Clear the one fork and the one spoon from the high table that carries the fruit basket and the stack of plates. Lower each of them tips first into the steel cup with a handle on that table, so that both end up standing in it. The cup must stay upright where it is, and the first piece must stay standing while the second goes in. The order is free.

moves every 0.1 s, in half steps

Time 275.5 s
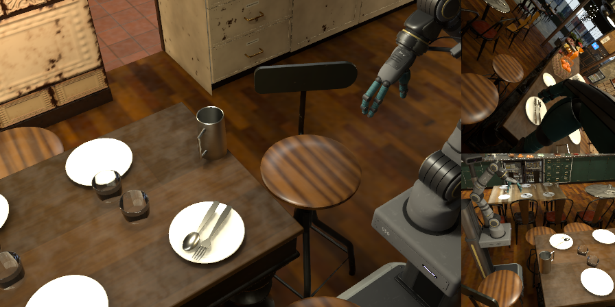C545 R575671457501600500416501445080t513490603i518589604m503589605e646682485

R498500499
Rm500499500
Ri498500500m500484499
Ri496500500m500463488
Ri496500500m501452468
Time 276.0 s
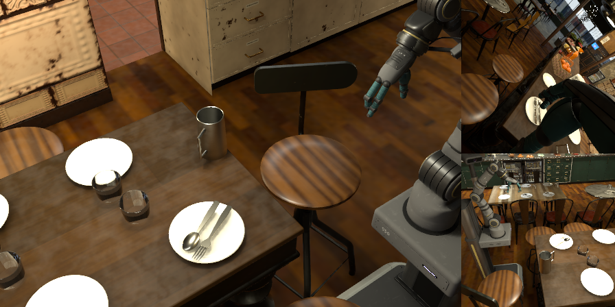C545 R575671456501600499416501445074t513490603i515589604m503564600e646682485

Ri497500500m502463463
Rm502482471
Rm501495487
Rm500498494
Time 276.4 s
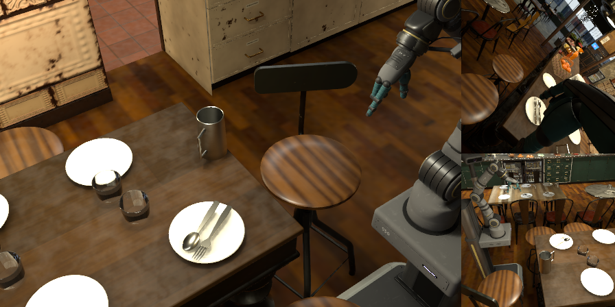C545 R575671456501600499416501445060t513490603i513589604m505537566e647682485

R496500501m500500496
R484510502498504500500t500506501i499495501
R466524502498510499500t500509500i499490498
R441544502496518499500t500511495i500488494
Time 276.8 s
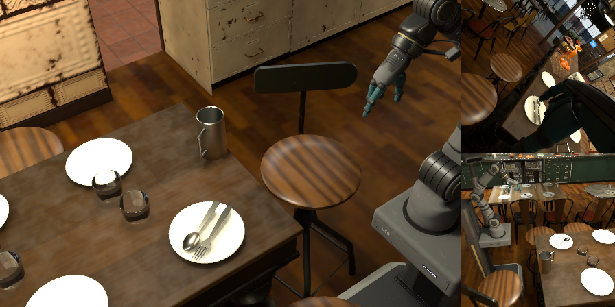C545 R572674457501600498414500448050t513496604i512581604m505537563e647683485

R418562502494524500500t500513488i500487487
R406572505490528500500t500512487i500489488
R401576506490530500500t500511490i500490492
R401578506490532500500t501511495i501490497
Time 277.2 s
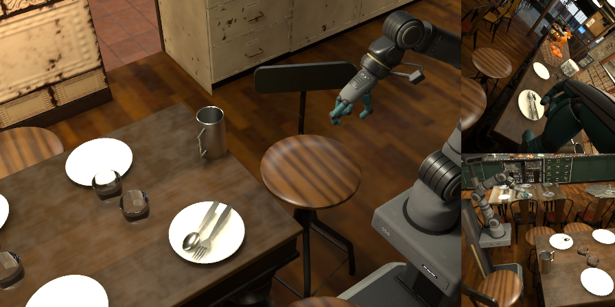C545 R556686457501600493407499463028t513511591i513566591m505537563e645682483

R402580506492532500500t501510499i501490500
R403582508492532500500t501505499i501495500
R403580508490530500500t500502500i500496500
R405580507490530500500i500498500
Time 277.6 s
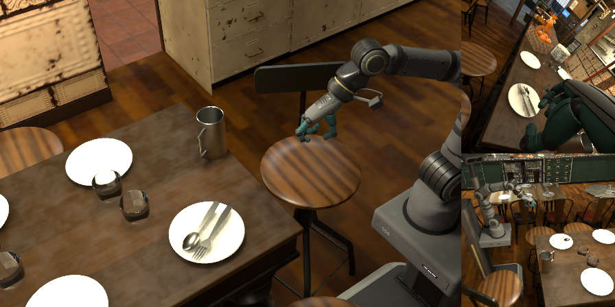C545 R539700458500599487402498481017t514518590i514559591m505537563e639680479

R405580507490532502500
R407582507490532502500t500503500
R407584507490532500500t500502499i500498499m500500499
R409586506492530500500t501508498i502492497m500500498
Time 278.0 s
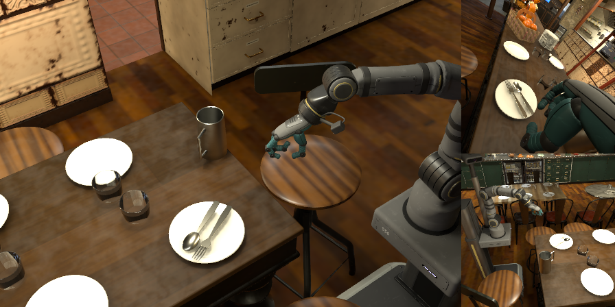C545 R522715460497598481400497501014t514520590i514557591m505537562e630679475

R411586506492532500500t500501500i500499500m500499500
R412586503492532502500t501506499i501495499m500500499
R412588503490532502500t500499501i499504502m500500501
R415590505490530502500
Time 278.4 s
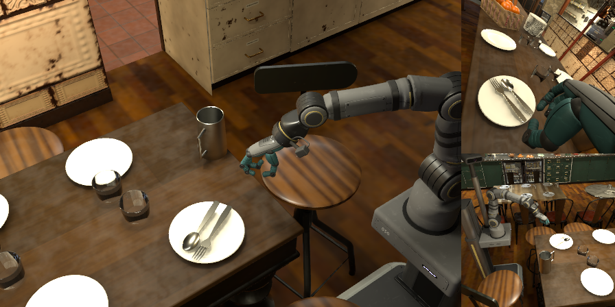C545 R507730460493597477402498520009t514524590i515554591m505537562e617680470

R417594506490530500500
R421596505490532500500
R425600504490532500500
R433598502492528502500
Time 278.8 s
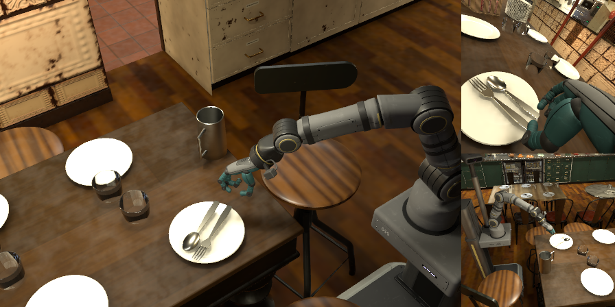C545 R493747461489596473407500538012t514522590i514557592m505537562e602684465

R443592504492524502500
R460580504494518501500
R474568502
R488548501
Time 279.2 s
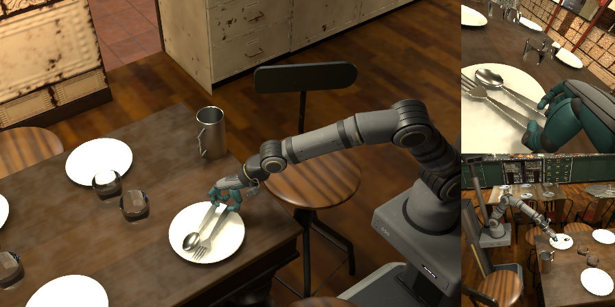C545 R486761462486595471411501547012t514522590i514557592m505537562e592691461

R494526500
hold
hold
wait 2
R501500496
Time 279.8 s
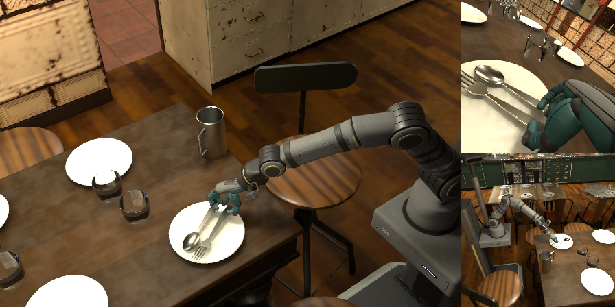C545 R486763462486595471412501547012t514522590i514557592m505537562e590692461

R500502492
R501506489500498502500
R500508492
R500510494
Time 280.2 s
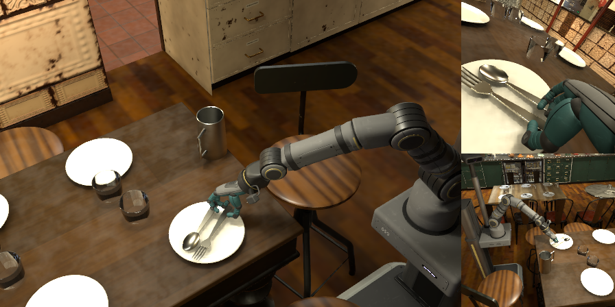C545 R486764460485595471411500546012t514522590i514557592m505537562e590692460

R499510496
R500512498498500500500
R500512498
R500512500
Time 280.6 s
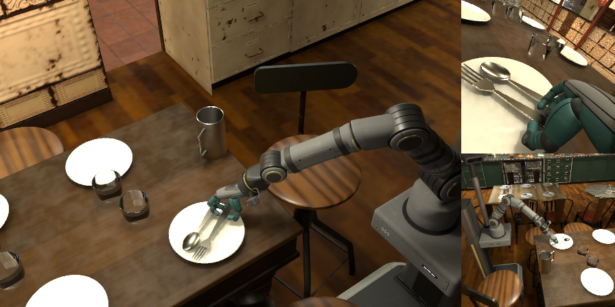C545 R486767459485594470411500546012t514522590i514557592m505537562e590692460

R500512500
R500510500
R500508500
hold
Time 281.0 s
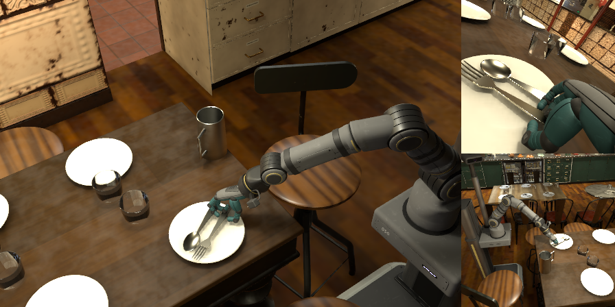C545 R486768459485594470411500546012t514522590i514557592m505537562e589693460

R500498500
hold
Ri500501500
hold
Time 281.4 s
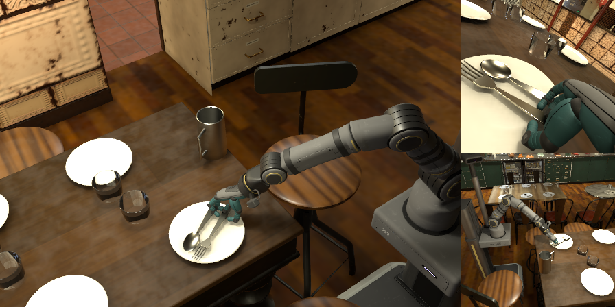C545 R486768459485594470411500546012t514522590i514557592m505537562e589692460

hold
hold
hold
Rt500505500i500495500
hold
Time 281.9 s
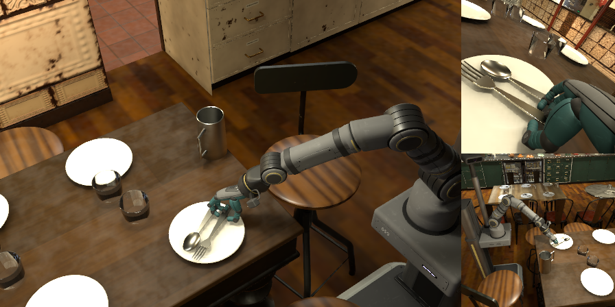C545 R486768459485594470411500546009t514524590i514556592m505537562e589692460

Ri500495500
Ri501495500
Rt500498500i500498499
Rt501501498i501495497m500500498
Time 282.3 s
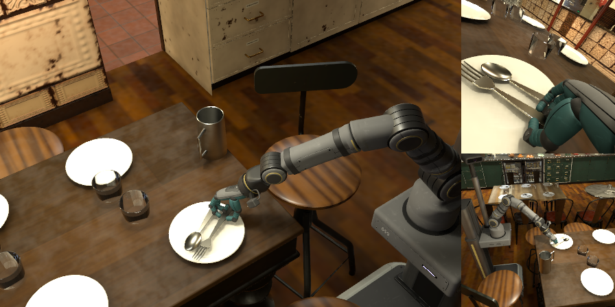C545 R486768459485594470411500546006t514525591i515552592m505537562e589692460

Rt501506497i501493496m500500497
Rt501508496i501493496
Rt501509497i502492497m500500497
Rt501510496m500500497
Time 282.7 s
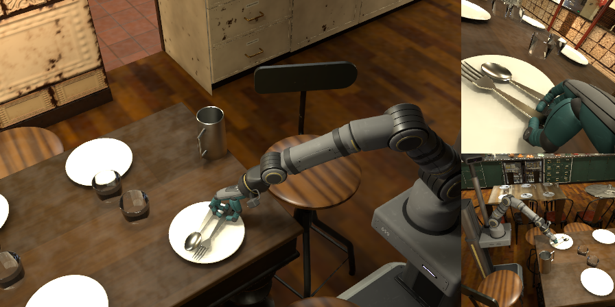C545 R486768459485594470411500546005t515526590i516551591m505537559e589692460

Ri502491496
Ri501490496m500500497
Ri501489495
Rt500510496m500500498
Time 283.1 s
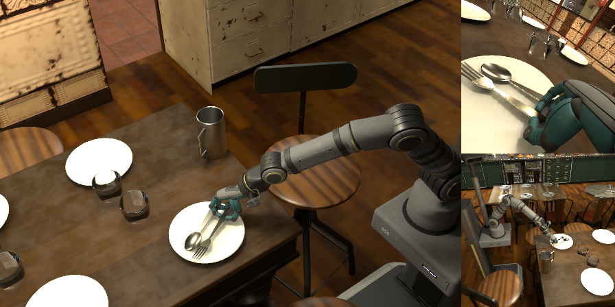C545 R486767459485594470411500546004t515527590i516551592m505537556e589692460

R500496498505500497500m500500498
R500486498513500493500
R500470498522500488500
R498456499531500484500t500508497i501489493m500501499
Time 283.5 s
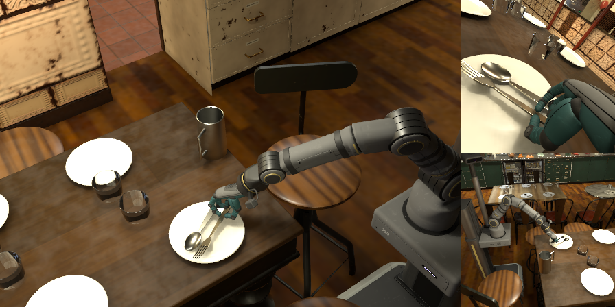C545 R486764459489597478411501546002t515529589i516551593m505537554e590693457

R498448499538500480500
R498446499542498479500
R500450498542496479500
R500452498542494479500t501506498i503488492m500500499
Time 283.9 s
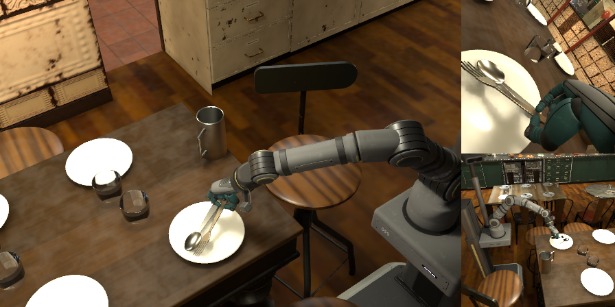C545 R486755460502600503410500545002t515529588i515551593m505538553e588696451

R499456496542492479500
R498458499543490481500t500504499i502490493
R498462499541488482500t500503499
R500464498541488484500t499500501i499494495
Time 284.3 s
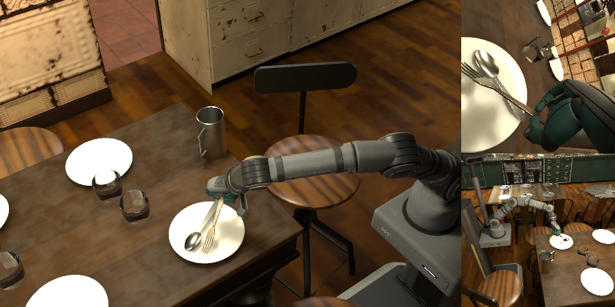C545 R486748460513595529408500539003t515528589i515551593m505538552e585701448

R500460498541486484500
R500450498541484484500
R499436502540480486500t500504499i501495497
R500422508538478488500
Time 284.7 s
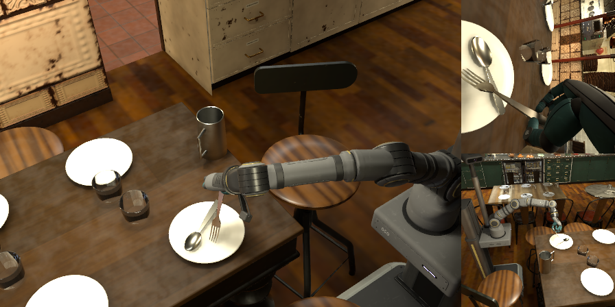C545 R486738461517583553404501529005t515526590i515550591m505538552e582706445

R500414516539474490500
R498408525537474493500
R495408538537472493500
R494410551536472495500
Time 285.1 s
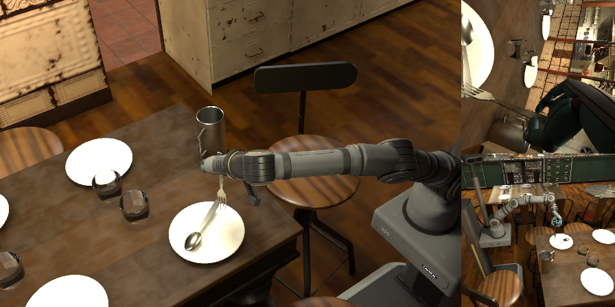C545 R486721466510568573401501513005t515526590i515550591m505538552e583704446

R492414568536470497500t500505498
R491418581535470500500t500506498i501494497
R488424594533468500500t500505498i501495497
R487432604531468501500t500506498i501494496
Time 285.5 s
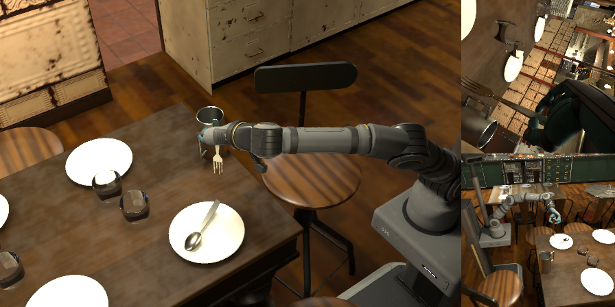C545 R483706481495551586400501494005t515526590i515550592m505538552e589696450

R487442613528468503500t500507498i502493496
R488454618524468504500t500508497i502492495
R489464620520470505500i502490494
R485472623517470504500t500509496
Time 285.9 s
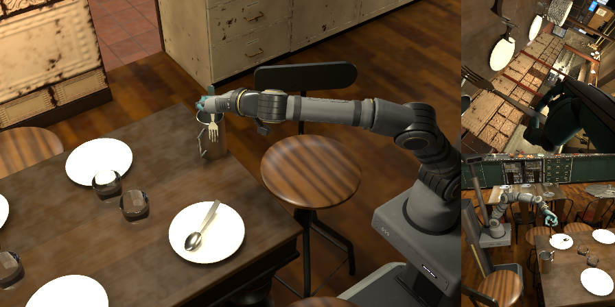C545 R481698502477538590403501475004t515527590i515550592m505538552e594690458

R485480621514472505500
R487488614509476504500t500510496i502489493
R490492599505482503500t500509497
R491496581502486501500
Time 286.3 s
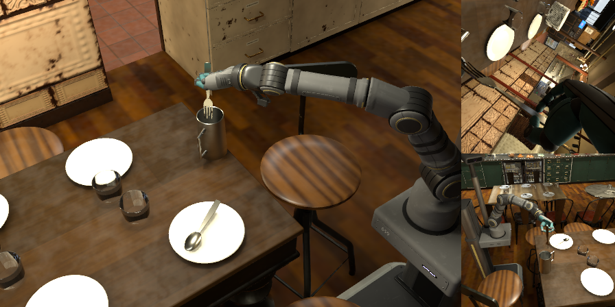C545 R478696522464532588407501462003t515528589i515551592m505538552e594688469

R493496555
R495500530
hold
R500500500500498500500
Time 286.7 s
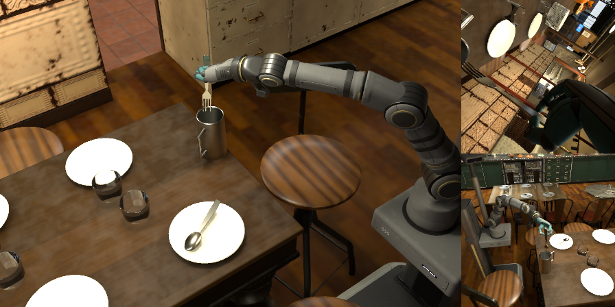C545 R477696527462532587409501460003t515528589i515551592m505538552e593689475

hold
hold
hold
R503518505
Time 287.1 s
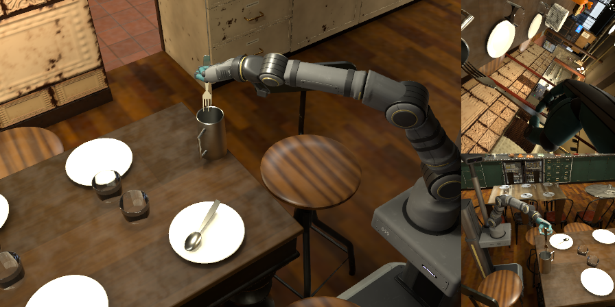C545 R478696527461532587409501459003t515528589i515551592m505538552e594688475

R507538511
R505568511497500497500
R498592509494500493500t500508498i503487492
R491608506494500491500
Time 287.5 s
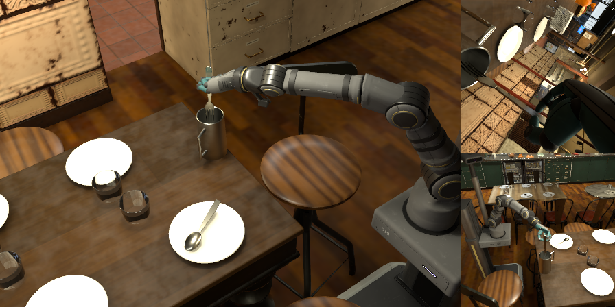C545 R478709529462534586409502459003t515528589i515551592m505538552e594688474

R487612505493500489500
R487608505493500489500
R489600505494500491500
R495584503
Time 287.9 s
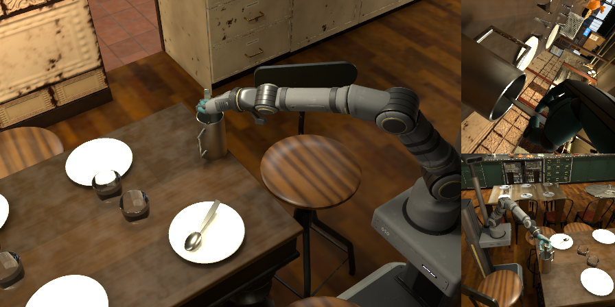C545 R476728530464540585409506459004t515528590i515550592m505538552e589692474

R498566500
R500538498
R500516498
hold
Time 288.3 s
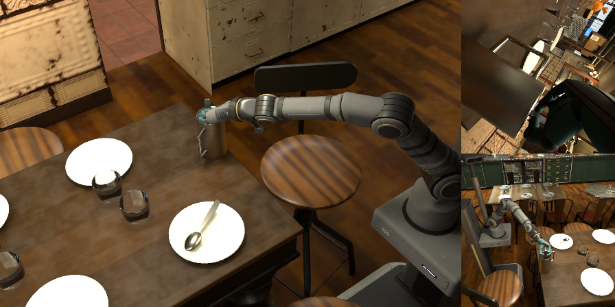C545 R476734530465540584409506459004t515528590i515550592m505538552e586694472

hold
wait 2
R500500500
R500504500
R500508500
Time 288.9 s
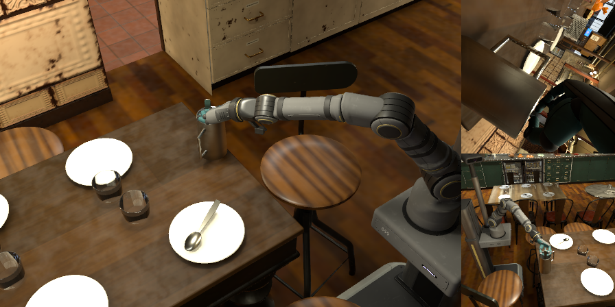C545 R476735530464540584409506459004t515528590i515550592m505538552e586694472

R498510499
R500500500
hold
R500494500
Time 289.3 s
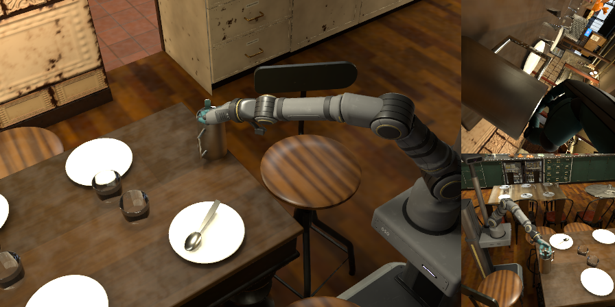C545 R476735531465540584409506459003t515528590i515550592m505538552e586694472

hold
hold
hold
R494500510
R492500516
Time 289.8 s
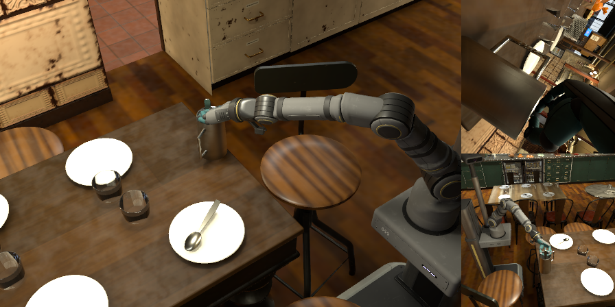C545 R476735531464540584409506459003t515528590i515550592m505538552e586694472

R492500516
Rt499508498i503487491
hold
hold
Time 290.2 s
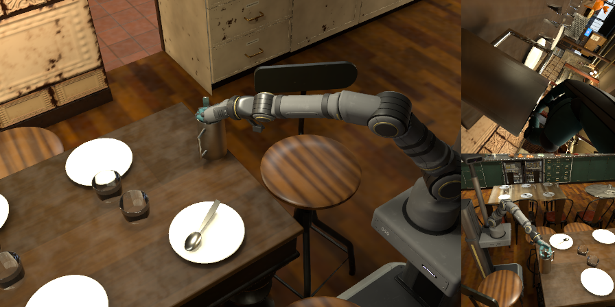C545 R475735533464540584409506459004t515527590i515550592m505538552e585695474

Rt500506498i502490493
Rt500502499i501497498
Rt501500500i500501500
Rt500499500i500502500
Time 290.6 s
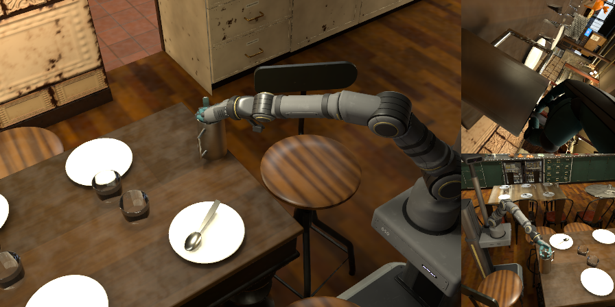C545 R475735533464540584409506459005t515527591i515551593m505538552e585695474

Rt500498500i500502500
Rt500497500i500502499
Rt499494500i499506499m500500502
Rt499497500m500499505
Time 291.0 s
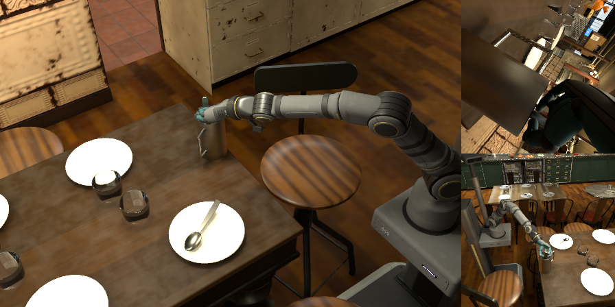C545 R475735533464540584409506459009t515524591i515554592m505538553e585695474

Ri499504500m500499507
Ri500501500m500499506
Rm500500505
hold
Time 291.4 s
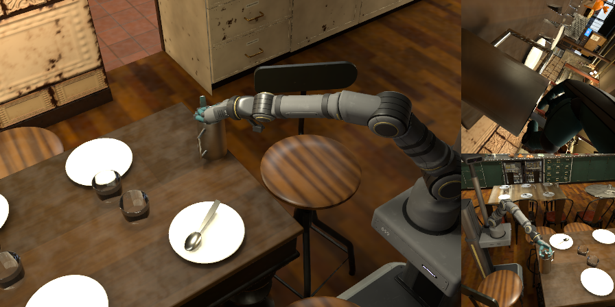C545 R475735533464540584409506459012t514522591i514558592m505536560e585695474

Rm500500502
hold
Rm500500501
hold
R501496498
R506482484
R512464466498500500500
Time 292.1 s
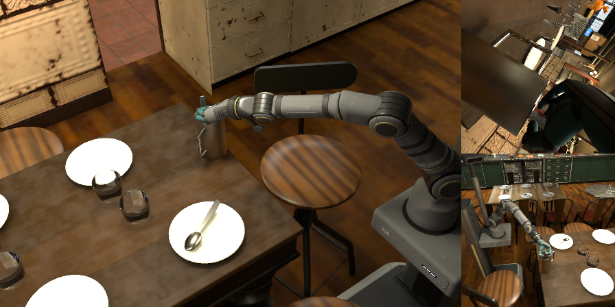C545 R475734532465540584409506459012t514522591i514558592m505537562e585694474

R518448440488506501500
R521442420474512502500
R519448409461520501500
R514456408453524501500
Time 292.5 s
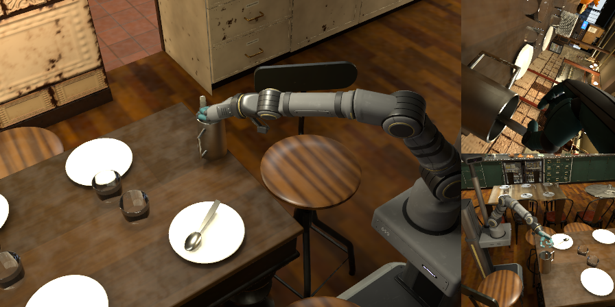C545 R479725520469550580407500464012t514522591i514558592m505537562e591690468

R510466407447526503500
R507472405447526503500
R505480404448528505500
R503490403447526503500
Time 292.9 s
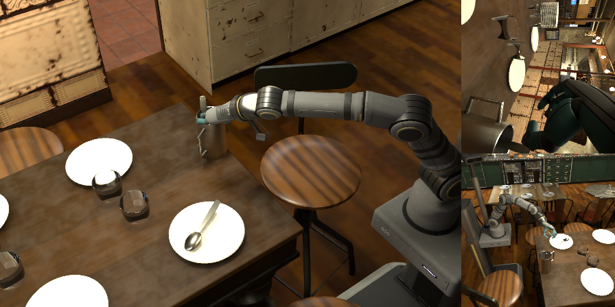C545 R481721503479574565402489481012t514522591i514558592m505537562e593689463

R499502403447526503500
R497512406447526503500
R496528410448526505500
R495540415448526505500
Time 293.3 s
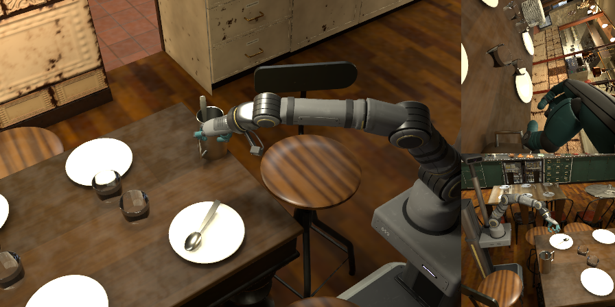C545 R481723485486590540401484502012t514522591i514558592m505537562e591691460

R494556427447526503500
R493568438447526503500
R492582452447526503500
R495590462448526505500
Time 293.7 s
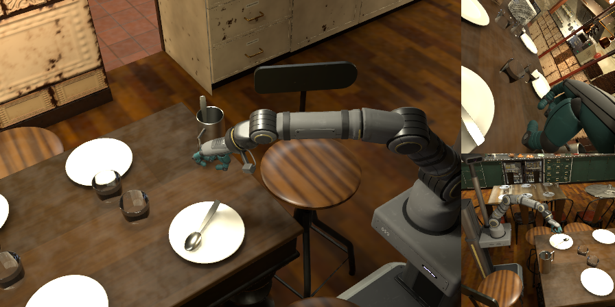C545 R480735472488599511404486523012t514522591i514558592m505537562e590693457

R496594474446526505500
R498596484448526505500
R498592492455522503500
R500584498467516502500
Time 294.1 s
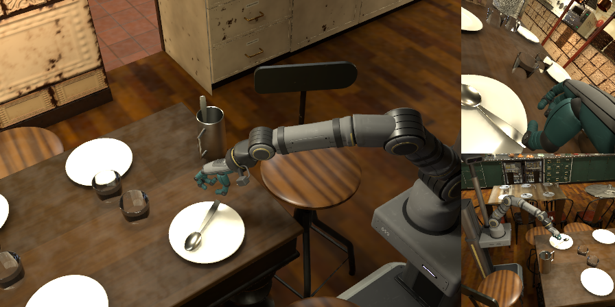C545 R479752467485597482409494542012t514522591i514558592m505537562e588694459

R500572500480510501500
R500556502
R500536500
hold
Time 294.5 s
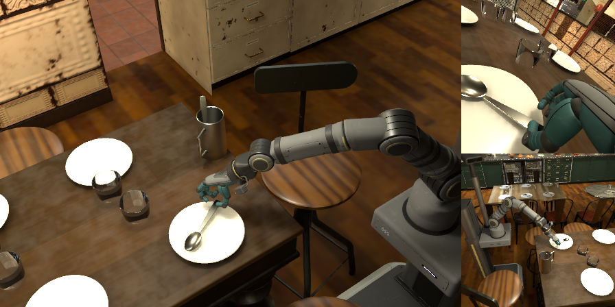C545 R479763467484595474411497546012t514522591i514558592m505537562e585696460

hold
hold
hold
R500502500502498501500
R502508501
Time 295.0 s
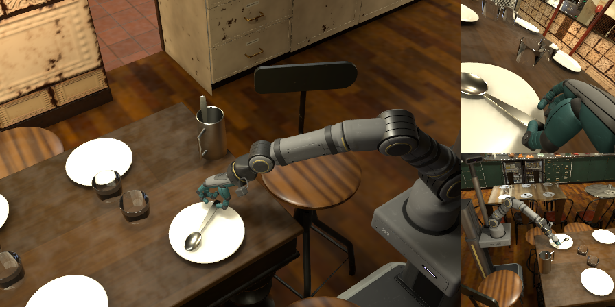C545 R479764467483595475411496546012t514522591i514558592m505537562e585696460

R502512501502496500500
R500514502502496500500
R499512502
R498512500502498500500
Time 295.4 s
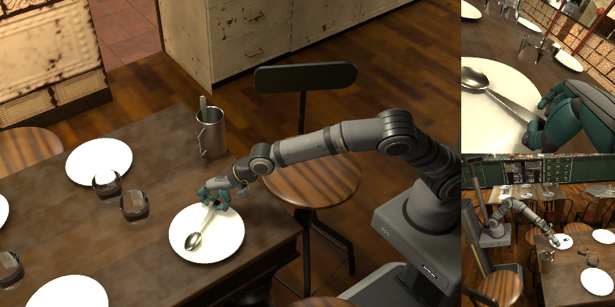C545 R479766468484596475410496544012t514522591i514558592m505537562e585696460

R500514500
R500514500
R500514500
R500510500
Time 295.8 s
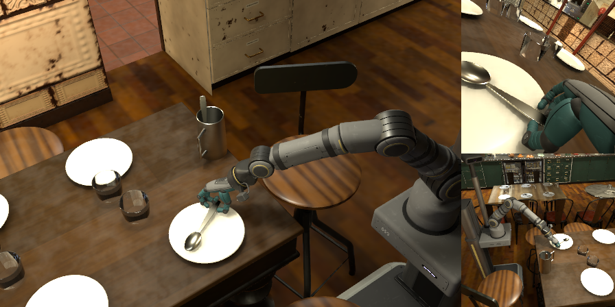C545 R479768468484596476410496543012t514522591i514557591m505537562e584697460

hold
R500498500
R500498500
hold
hold
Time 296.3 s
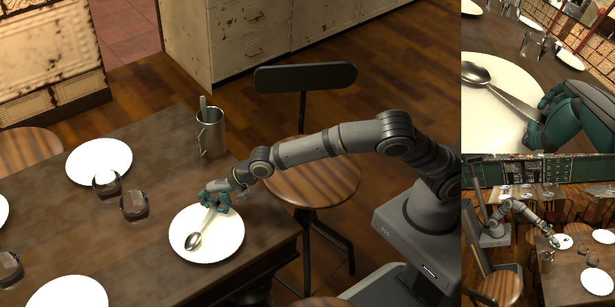C545 R479768468484596476410496543012t514522591i514557592m505537562e584697460

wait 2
Rt501504500i500496500
Rt501505500i501495500
hold
Ri500495500
Rt500498499i500499499
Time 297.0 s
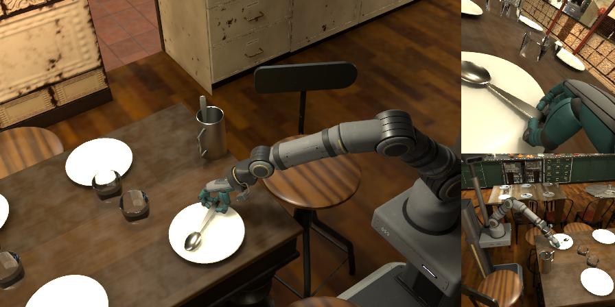C545 R479768468484596476410496543006t515526591i515553592m505537562e584697460

Rt500502498i501495497m500500498
Rt501507496i502492495m500500497
Rt501510496i502491496
Rt501510496i501491497m500500497
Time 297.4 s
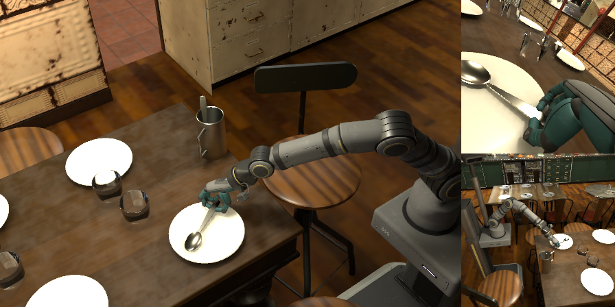C545 R479768468484596476410496543005t515526590i516551590m505537560e584697460

Rm500500497
Rt501510496
Rm500500497
Ri502491496
hold
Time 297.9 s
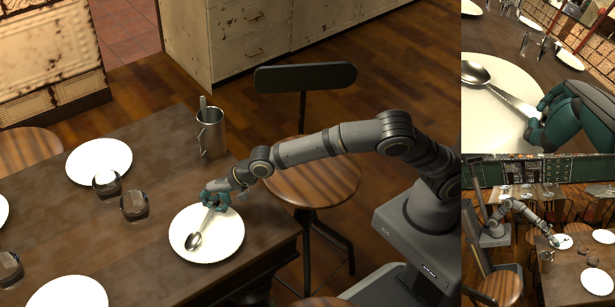C545 R479768468484596476410496543005t515526590i515551591m505537556e584697460

R500500500502500500500m500500498
R500492500509500496500
R500480498518500491500
R498466499530500486500t501510495m500501499
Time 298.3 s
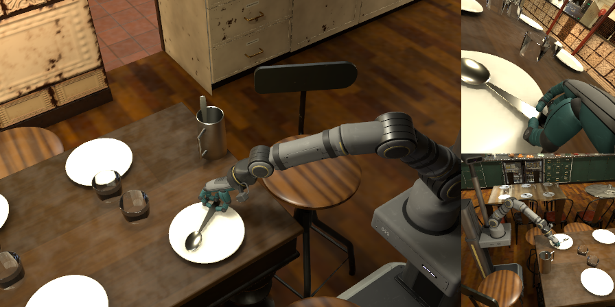C545 R479767468487597480410496543004t515526591i516550591m505537554e584697458

R497454497537500483500
R497450497542498479500
R499448496544496479500
R500448498545492481500
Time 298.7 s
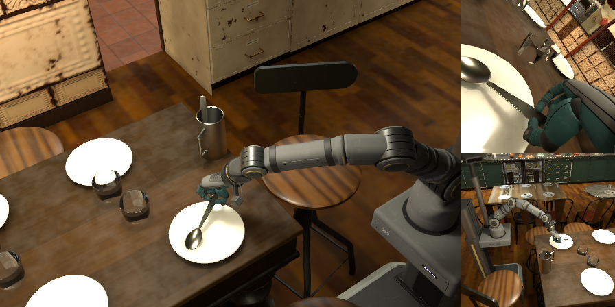C545 R479759468498600504409497541005t515526591i516549590m505538553e583701451

R500450498543492481500
R500452498543490483500t501511493i500494497m500500499
R500456498543488483500
R500456498543486483500
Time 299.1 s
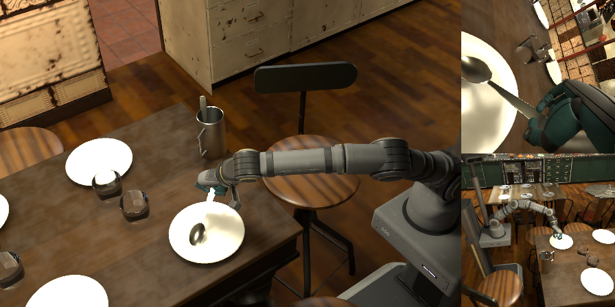C545 R480750468508595531406497534005t515526591i515549590m505538553e580706448

R500454498541486484500
R500442500540482486500
R499430504540480488500
R500418510539476490500i501494499
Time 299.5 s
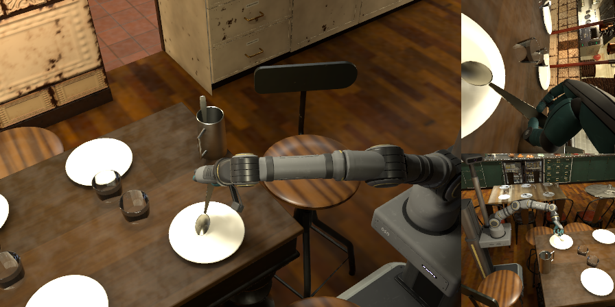C545 R480739469511583555403498523005t515526591i515549590m505538552e578709447

R500414518539474490500
R500412527537472493500
R501412537538472495500
R502412549538472497500
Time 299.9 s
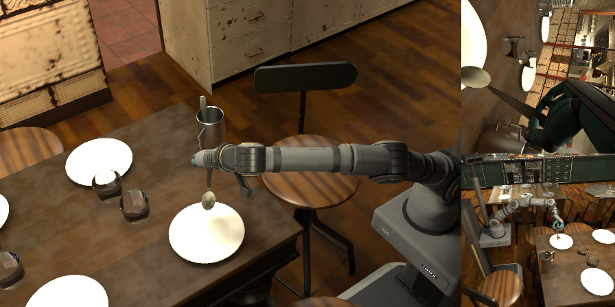C545 R479724474504567574400499506005t515526591i515550591m505538552e581705447

R501414564537472499500
R501418580535470502500
R501424595533468502500
R501434605530468503500
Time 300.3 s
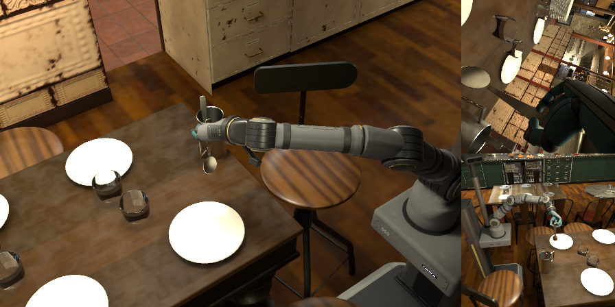C545 R479708487489549586401500488005t515526591i515550591m505538552e588697450

R502444615526468504500
R499458622522470505500
R499468622518472506500
R498480616512474505500
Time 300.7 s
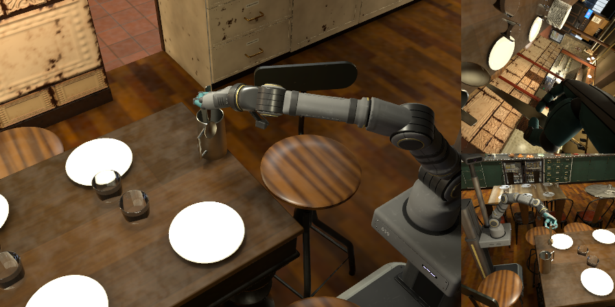C545 R479700508472536589405501470005t515526591i515550591m505538552e593690460

R499486605507478504500
R499492587505484503500
R499496564502490501500
R499498537
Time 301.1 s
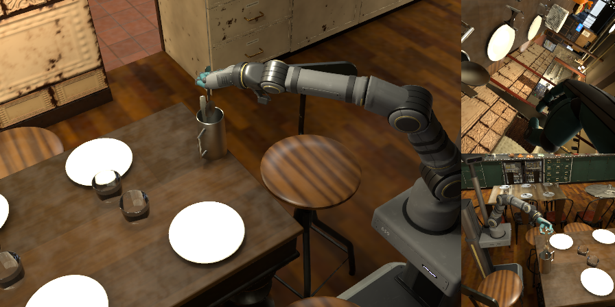C545 R478698524462532587409500460005t515526591i515550591m505538552e594688471

hold
hold
hold
hold
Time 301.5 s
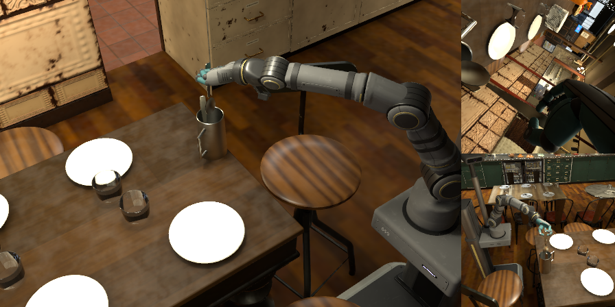C545 R478698527461532586409500459005t515526591i515550591m505538552e594688473

R500516502
R499536504
R499566504500500498500
R499586502497500495500
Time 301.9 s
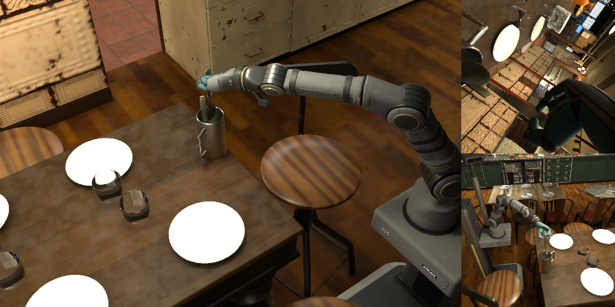C545 R478705527461533586409501459005t515526591i515550591m505538552e594688472

R496598499494500493500
R496600499494500493500
R496600499494500493500
R496592499495500495500
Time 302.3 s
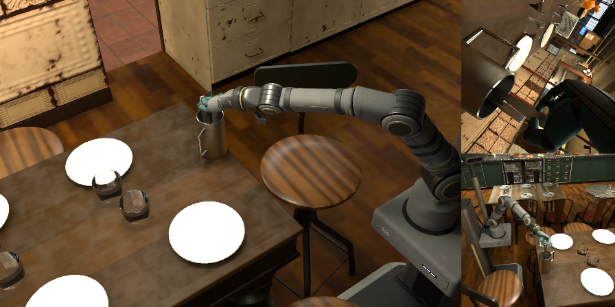C545 R478723527463537585409503459005t515526591i515550591m505538552e591690470

R498578499
R500562498497500497500
R500536498
hold
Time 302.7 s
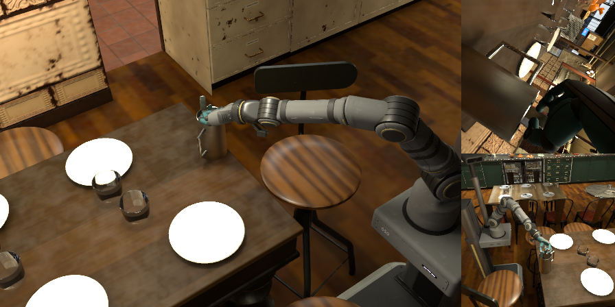C545 R477734527463539584409504459005t515526591i515550591m505538552e587693468

R500504500
hold
hold
Rt502511493
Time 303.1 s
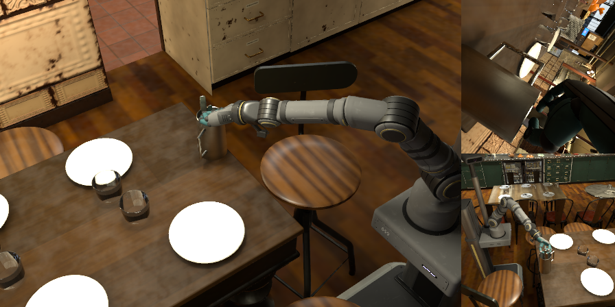C545 R477734527463539584409504459005t515526591i515550591m505538552e587693468

R500502498
R500506498
R500510498
R500500500
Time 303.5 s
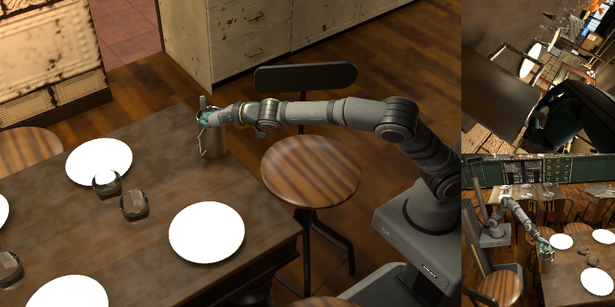C545 R477734527463539584409504459005t514526590i515550591m505538552e587693467

R500498500
hold
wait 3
R498500500
R496500509
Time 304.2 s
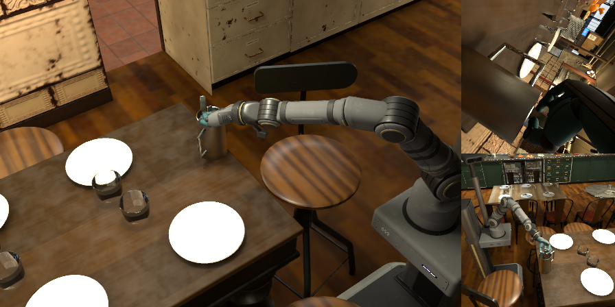C545 R477734527463539584409504459005t515526590i515550591m505538552e587693468

R492500516
hold
R496500507
hold
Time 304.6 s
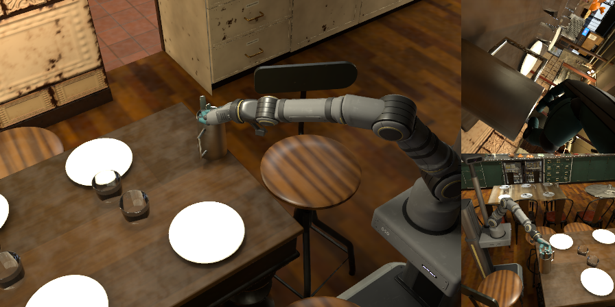C545 R476734529464539584409504459005t515526590i515550591m505538552e586694470

hold
Rt501509495i501495498
Rt500503499i500498500
Rt500499500i500501500
Rt500498500
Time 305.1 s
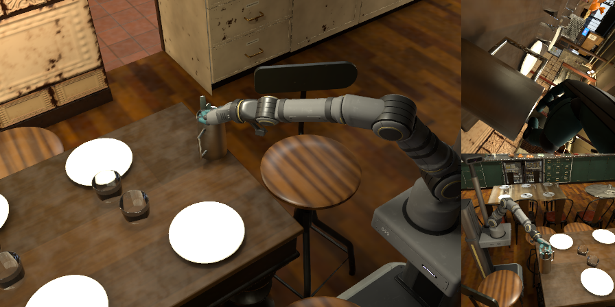C545 R476734529463539584409504459006t515526591i515551592m505538552e586694470

Rt500498500i500502500
Rt500497500i500503500
Rt499496500i499505500m500500502
Rt499498500i499505500m500499505
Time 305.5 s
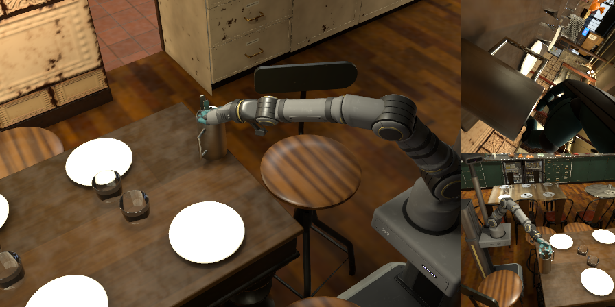C545 R476734529463539584409504459010t515522591i515554592m505538553e586694470

Rm500498506
Rm500499506
Rm500500505
Rm500501504
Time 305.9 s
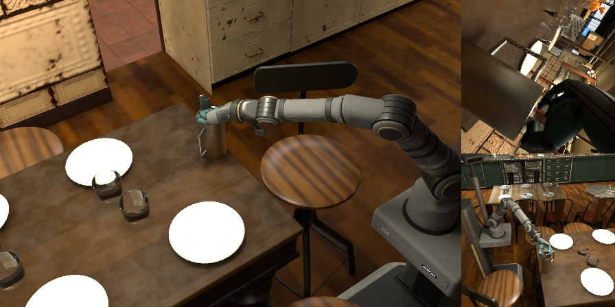C545 R476734529463539584409504459012t514522591i514557592m505536560e586694470

hold
hold
R501472498
R507444496
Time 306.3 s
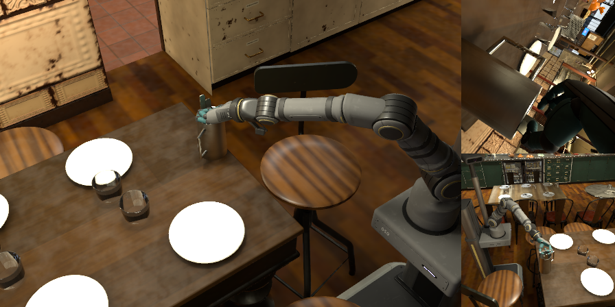C545 R476732529463539584409504459013t514522591i514557592m505537562e587693470

R522414490
R541402484
R564404476
R581416468
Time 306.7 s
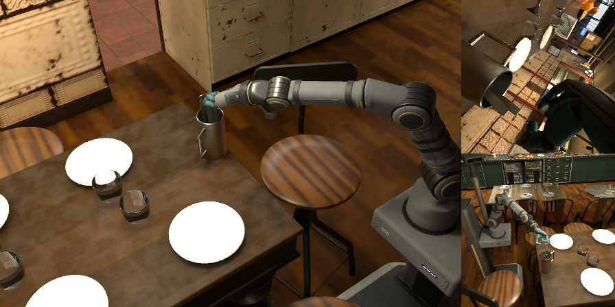C545 R485716526463539584409504458013t514522591i514557592m505537562e596687471

R586436466500500500500
R585454469
R574472473
R559486479
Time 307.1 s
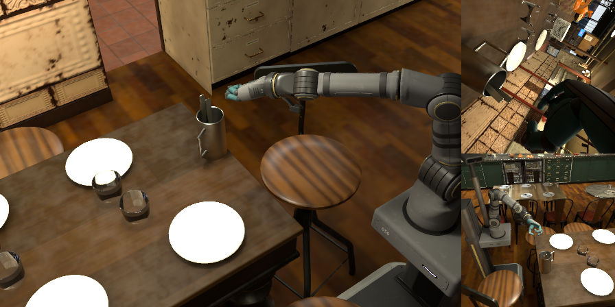C545 R499707520463539584409504458013t514522591i514557592m505537562e613680470

R536496489
hold
R503500497
hold
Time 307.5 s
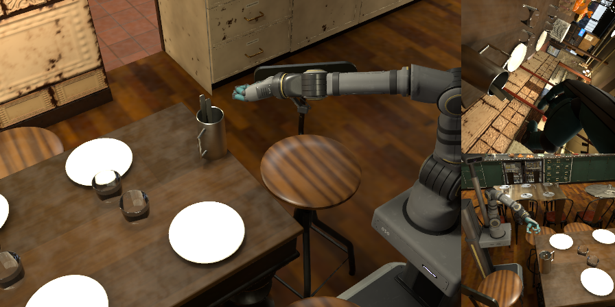C545 R502707519463539584409504458013t514522591i514557592m505537562e619679473

hold
hold
hold
hold
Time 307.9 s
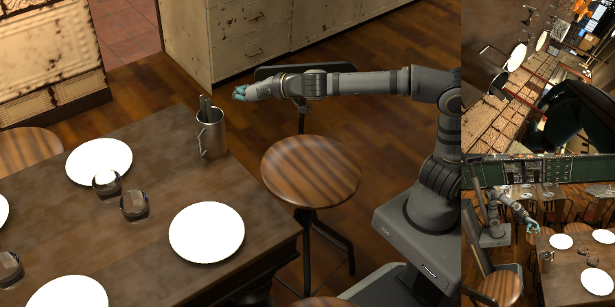C545 R502707519463539584409504459013t514522591i514557592m505537562e619679473

hold
hold
hold
hold
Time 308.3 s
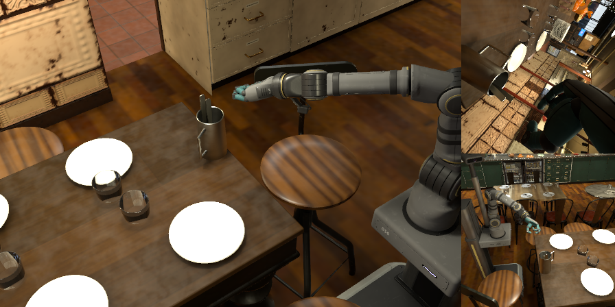C545 R502707519463539584409504459013t514522591i514557592m505537562e619679473

done
